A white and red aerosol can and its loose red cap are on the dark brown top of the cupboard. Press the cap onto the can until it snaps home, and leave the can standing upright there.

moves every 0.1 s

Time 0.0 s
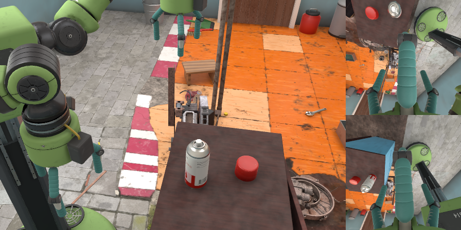C539 R456614341500600500418500442102e390577329 L504592431500600500418500442102e475554492

hold
L507508497
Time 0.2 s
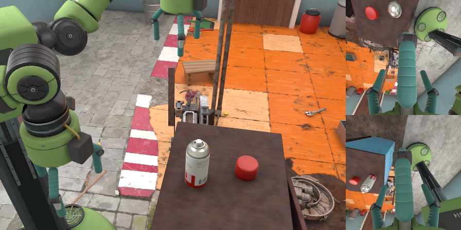C539 R456614341500600500418500443102e390577328 L504592431500600500418500442102e475554492

L519520493500500499500
L531533488500500498500
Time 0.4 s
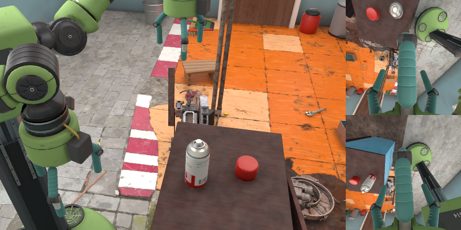C539 R455614341500600500418500443102e390577328 L507595430501600500418501442102e476554491

L540541485499500498500
L543545484499500498500
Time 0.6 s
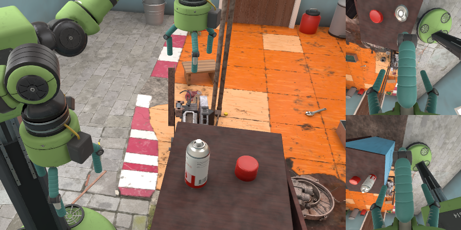C539 R456614341500600500418500442102e390577328 L512601428502600500418501442102e480557489

L543547484499500498500
L542548484499500497500
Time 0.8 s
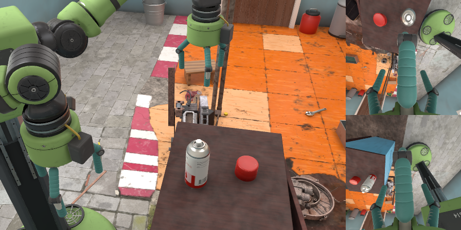C539 R456614341500600500418500443102e390577328 L522611425502600499418502442102e484560487

L541548484499500497500
L540549484499500497500
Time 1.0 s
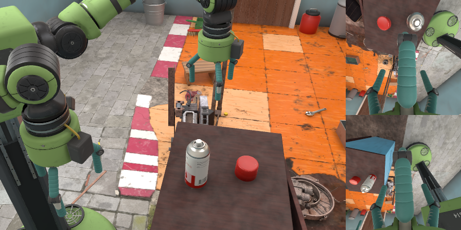C539 R456614341500600500418500443102e390576328 L529619423504600499418503442102e489563483

L539550484499500497500
L538552484499500496500
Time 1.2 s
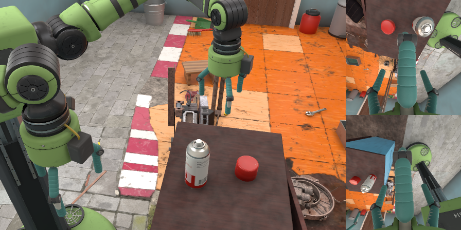C539 R456614341500600500418500443102e390576328 L534626421504600499418503442102e492565479

L537552484
L535553485498500497500
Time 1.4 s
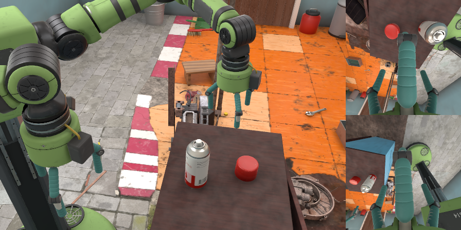C539 R456614341500600500418500443102e390576328 L542637418506600499418505442102e496568474

L534554486498500497500
L530557488498500497500
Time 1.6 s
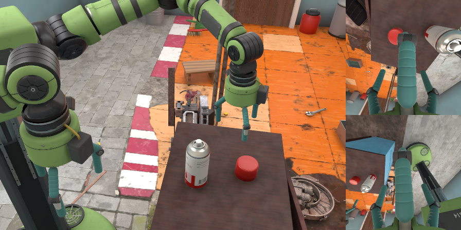C539 R456614341500600500418500443102e390576328 L547646415507600498419505442102e499570469

L527559489499500496500
L521558492
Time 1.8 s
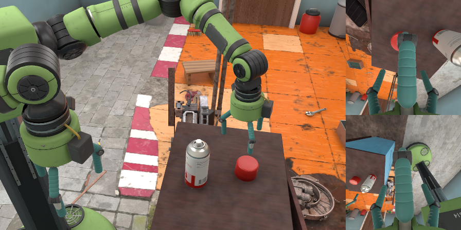C539 R456614341500600500418500443102e390576328 L552657414509600498419506442102e501573463

L515553494498500497500
L508539496
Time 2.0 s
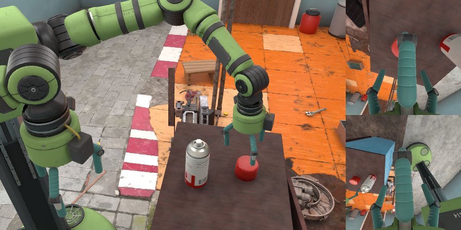C539 R456614341500600500418500442102e390576329 L554664413510600498419507442102e503577459

L503522498498500498500
hold
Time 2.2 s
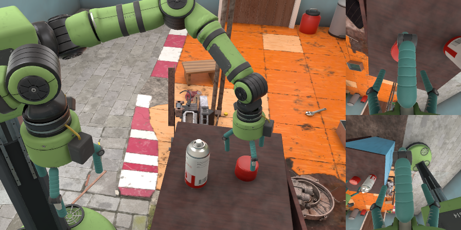C539 R456614341500600500418500443102e390576328 L555669413511599497419507442102e504579457

hold
hold
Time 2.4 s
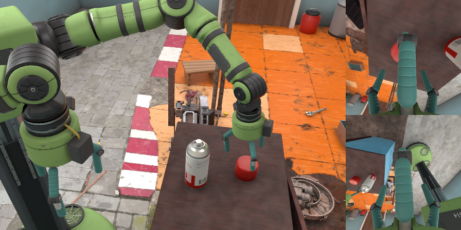C539 R456614341500600500418500443102e390576329 L555669413512599497419507442102e504579458

L500502499
L502515498
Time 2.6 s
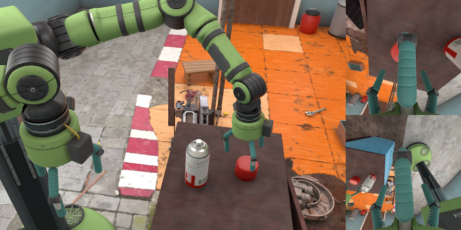C539 R456614341500600500418500443102e390577329 L555670413512599497419507442102e504579458

L504529498
L505536498
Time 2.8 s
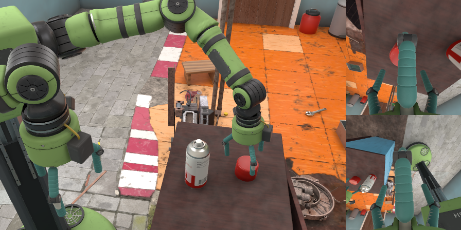C539 R456614341500600500418500442102e390577329 L555675412511599497419507442102e505581456

L505533498e504516482
L503520498e502508487
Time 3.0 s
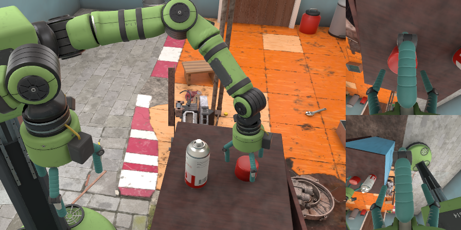C539 R456614341500600500418500442102e390577329 L556681412511599497419507442102e505585452

hold
L500501500
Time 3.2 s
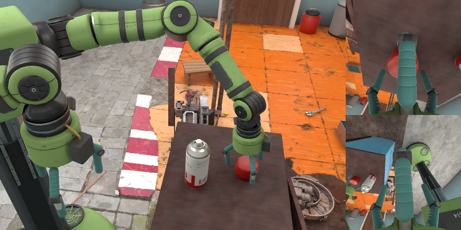C539 R456614341500600500418500442102e390576329 L556682412511599497419507442102e506585451

L500500501500500500460
L500500501500500500460
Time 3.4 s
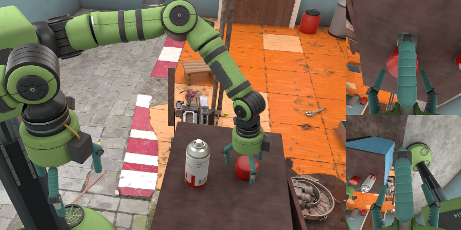C539 R456614341500600500418500442102e390576328 L556682412511599497419507442096e506585451

L500501500500500500460
L500500500500500500460
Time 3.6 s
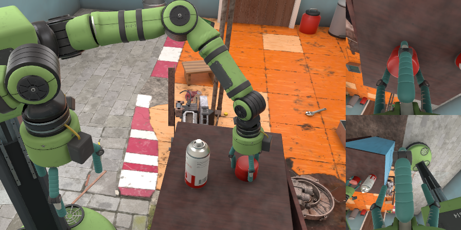C539 R456614341500600500418500442102e390576328 L556682412511599497419507442065e506585451

L500500500500500500460
L500501501500500500490
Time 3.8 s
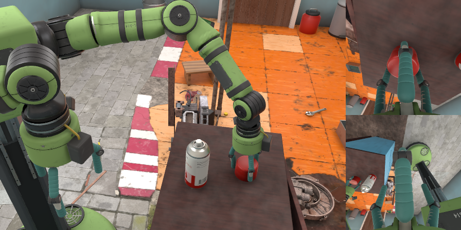C539 R456614341500600500418500443102e390576328 L556682412511599497419507442064e506585451

L500498500500500500490
L500487500500500500490
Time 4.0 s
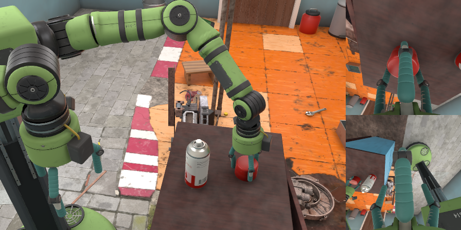C539 R456614341500600500418500443102e390576328 L556682412511599497419507442064e506585451

L500473500
L498460500
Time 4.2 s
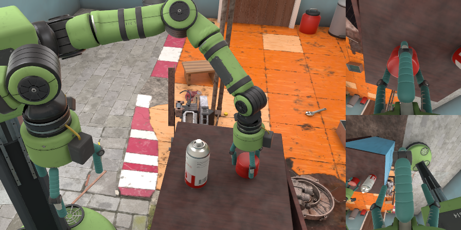C539 R456614341500600500418500443102e390576328 L556678412512599496419507442064e505583452

L497457500
L497468500
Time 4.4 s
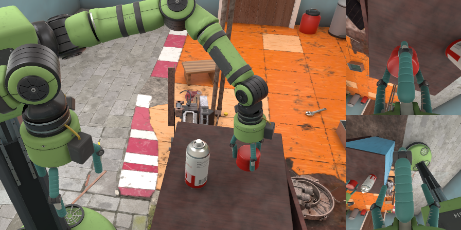C539 R456614341500600500418500443102e390576328 L556669412512599496419507442064e504580455

hold
hold
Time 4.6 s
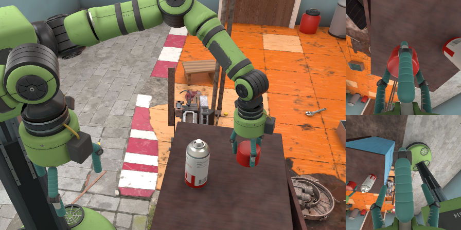C539 R456614341500600500418500442102e390576329 L555667412512599497419507442064e504578457

hold
hold
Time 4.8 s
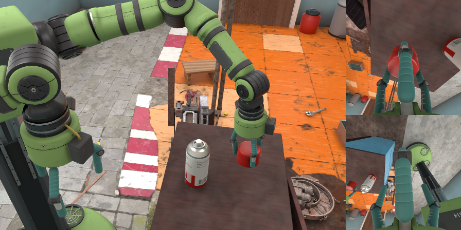C539 R456614341500600500418500442102e390576329 L556667412511599497419507442064e504578456

L495484499
L490467498
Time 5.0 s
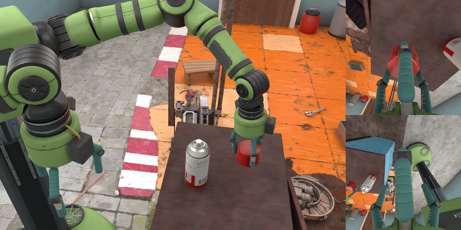C539 R456614341500600500418500442102e390576329 L555665412511599497419507442064e504578457

L483452496
L476448496
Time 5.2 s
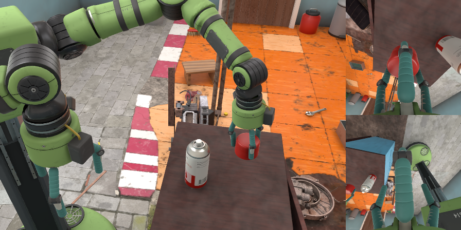C539 R456614341500600500418500443102e390576328 L552656411512599496419507442064e502574460

L469450495e487474519
L464453494
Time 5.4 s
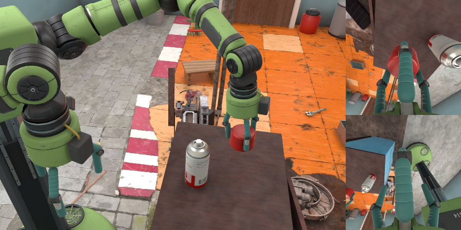C539 R456614341500600500418500443102e390576328 L547647410512599496419508442064e500570464

L459458493
L455463492
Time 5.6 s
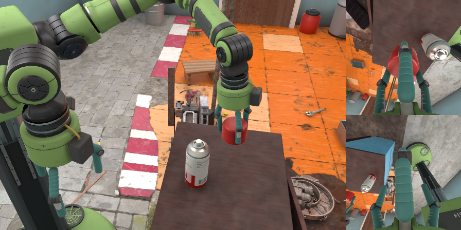C539 R456614341500600500418500443102e390576329 L540640409512599496419508442064e497565467

L450472492
L448481492
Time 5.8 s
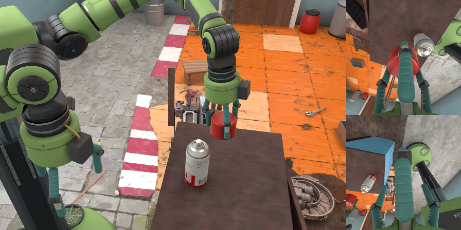C539 R456614341500600500418500443102e390576329 L534636407512599496419508442064e495562469

L452497493
L461509494
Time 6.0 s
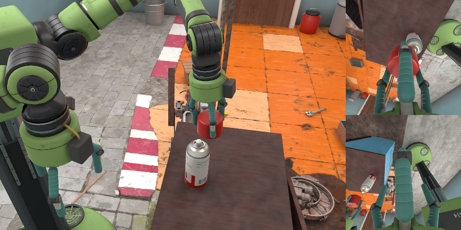C539 R456614341500600500418500443102e390576329 L523634406512599496419508442064e493560471

L476513496
hold
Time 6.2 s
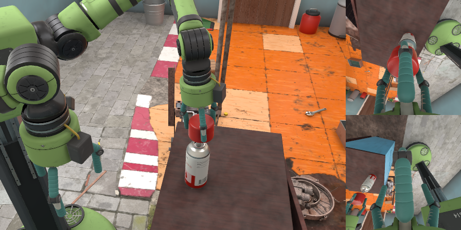C539 R456614341500600500418500442102e390576329 L519637405512599497419508442064e493560471

L497503499
hold
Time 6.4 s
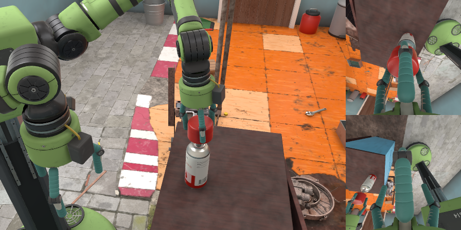C539 R456614341500600500418500443102e390576328 L519637405511599497419507442064e493560471

hold
L499510500
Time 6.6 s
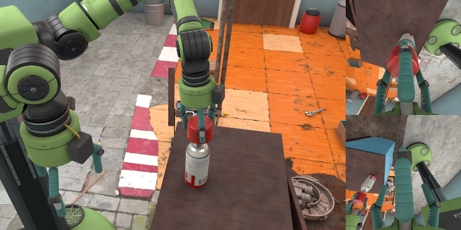C539 R456614341500600500418500442102e390576328 L519637405511599497419507442064e493560471

L499521500
L499529500
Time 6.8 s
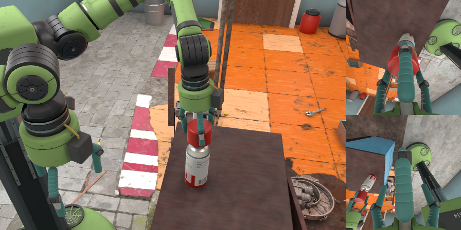C539 R456614341500600500418500443102e390576328 L518640405511599497419507442064e494560470

L500528500
L500523500
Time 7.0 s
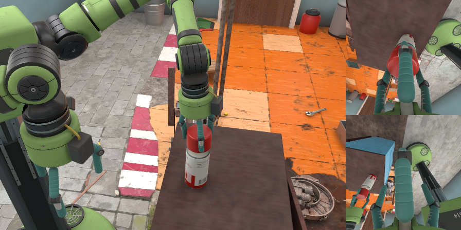C539 R456614341500600500418500443102e390576328 L519645405511599497419507442064e495562469

L499519500e503502494
L499516500e502501494
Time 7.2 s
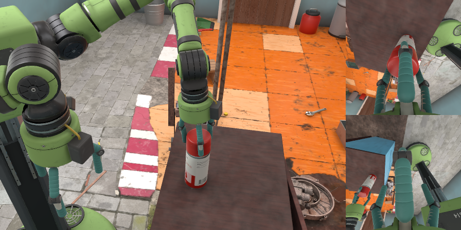C539 R456614341500600500418500443102e390576328 L518649405511599497419507442064e496563468

L499514500e502501494
Le502503497
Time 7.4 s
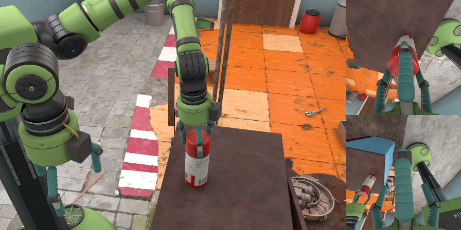C539 R455614341500600500418500443102e390576328 L518650405512599497419508442064e496562467

hold
L502506500500500500500
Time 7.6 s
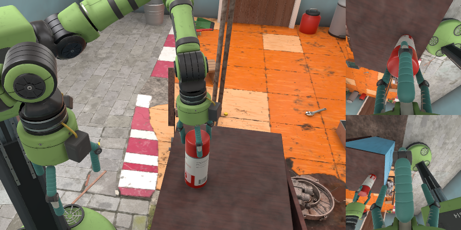C539 R455614341500600500418500442102e390576328 L518650405512599497419508442064e496562467

L502501500
L501496500
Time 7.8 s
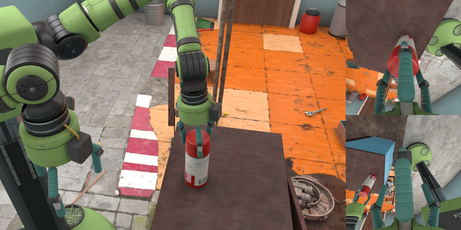C539 R456614341500600500418500443102e390577328 L518650405511599497419507442064e496563467

L501492500
L501491500
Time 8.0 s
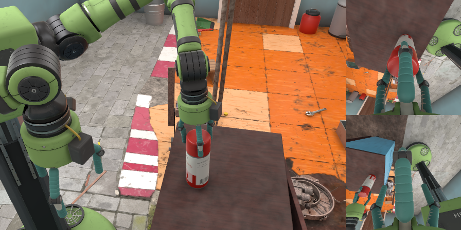C539 R456615341500600500418500443102e390577328 L518649405511599497419508442064e496562468

hold
hold
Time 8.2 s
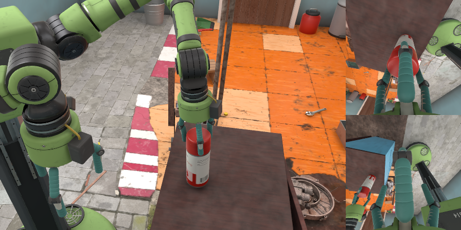C539 R456614341500600500418500443102e390577329 L518648405511599497419508442064e495562468

hold
hold
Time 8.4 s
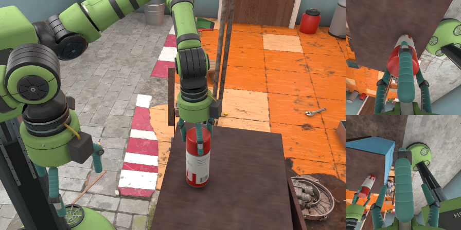C539 R456614341500600500418500442101e390576329 L518648405512599497419508442064e495562468

L500499499500500502500
L500499499500500504500
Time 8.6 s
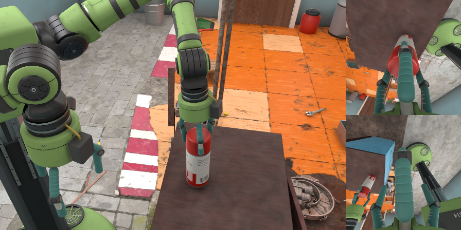C539 R456614341500600500418500442102e390576329 L518648405511599497419507442064e495562468

L499503500
L499507500
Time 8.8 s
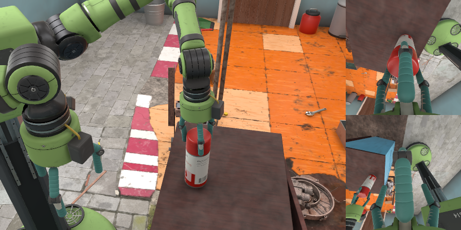C539 R456614341500600500418500442102e390576329 L518648404508600497419505442064e496563468

L500507500
L500504500500500500531
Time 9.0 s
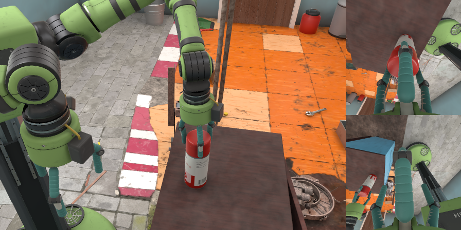C539 R456614341500600500418500442102e390576329 L518650405508600497419505442064e496563467

hold
hold
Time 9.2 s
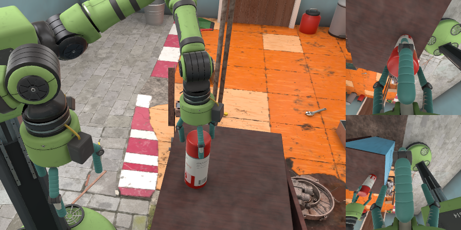C539 R456614341500600500418500443102e390576329 L518649404508600497419505442089e496563467

hold
L499499500
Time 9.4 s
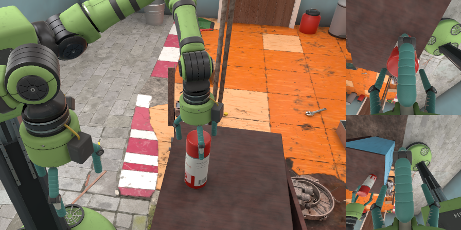C539 R456614341500600500418500443102e390576329 L518649405508600497419505442095e496563467

L499486500
L497471501
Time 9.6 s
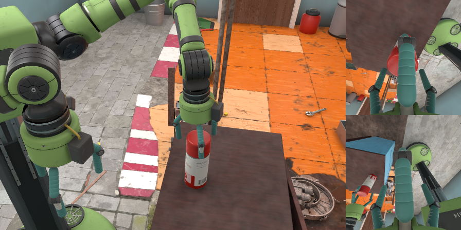C539 R456614341500600500418500443102e390577328 L518649405508600497419505442095e496563468

L496455501
L495448502
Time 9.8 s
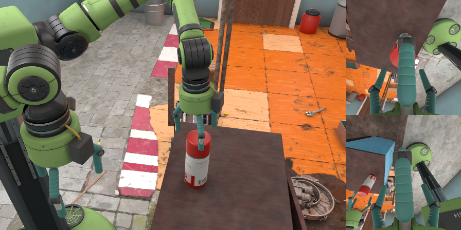C539 R456614341500600500418500443102e390577328 L518642405508600497419505442095e494561470

L496448501
L497454501
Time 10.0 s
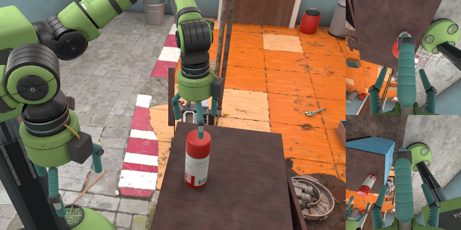C539 R456614341500600500418500443102e390577329 L517632405508600496419505442095e492558472

L498470501
hold
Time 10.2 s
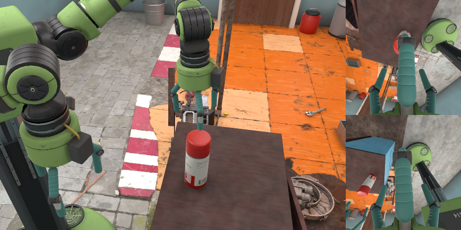C539 R456614341500600500418500443102e390577329 L516625405508600497419505442095e490557473

L500497500
hold
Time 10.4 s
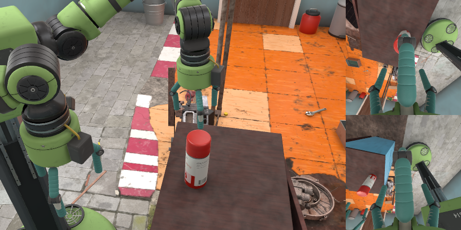C539 R456614341500600500418500443102e390577329 L516625405508600497419505442095e490556473

hold
hold
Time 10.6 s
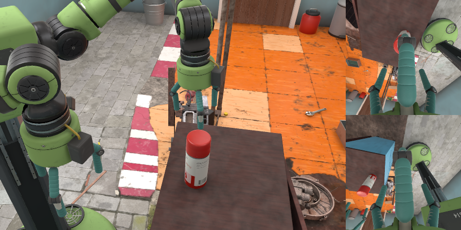C539 R456614341500600500418500442102e390576329 L516625405508600497419505442095e490556472

hold
hold
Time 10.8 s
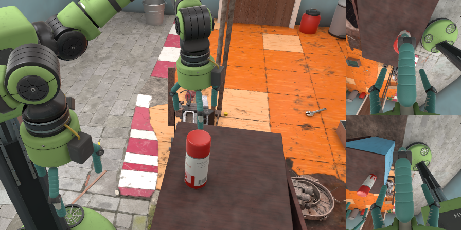C539 R456614341500600500418500442102e390576329 L516625405508600497419505442095e490556472

hold
hold
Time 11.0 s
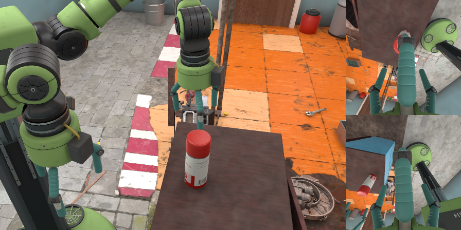C539 R456614341500600500418500442102e390576329 L516625405508600497419505442095e490556472

hold
hold
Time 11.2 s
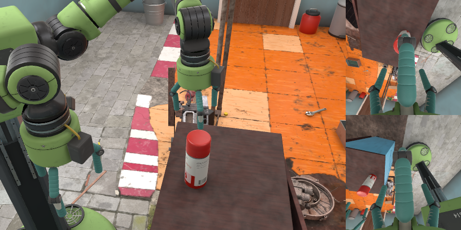C539 R456614341500600500418500442102e390576329 L516625405508600497419505442095e490556472

hold
hold
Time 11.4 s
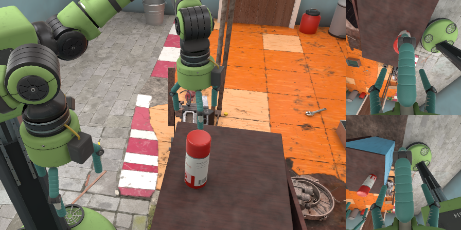C539 R456614341500600500418500443102e390576329 L516625405508600497419505442095e490556472

hold
hold
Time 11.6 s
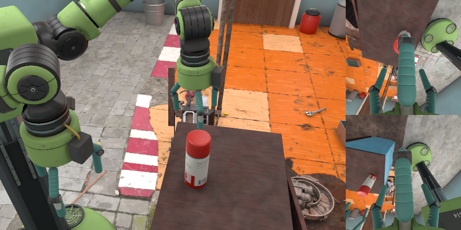C539 R456614341500600500418500443102e390576328 L516625405508600497419505442095e490556472

hold
hold
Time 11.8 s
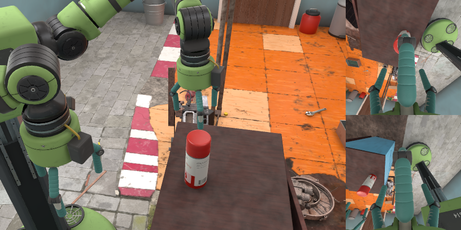C539 R456614341500600500418500443102e390576328 L516625405508600497419505442095e490556472

done
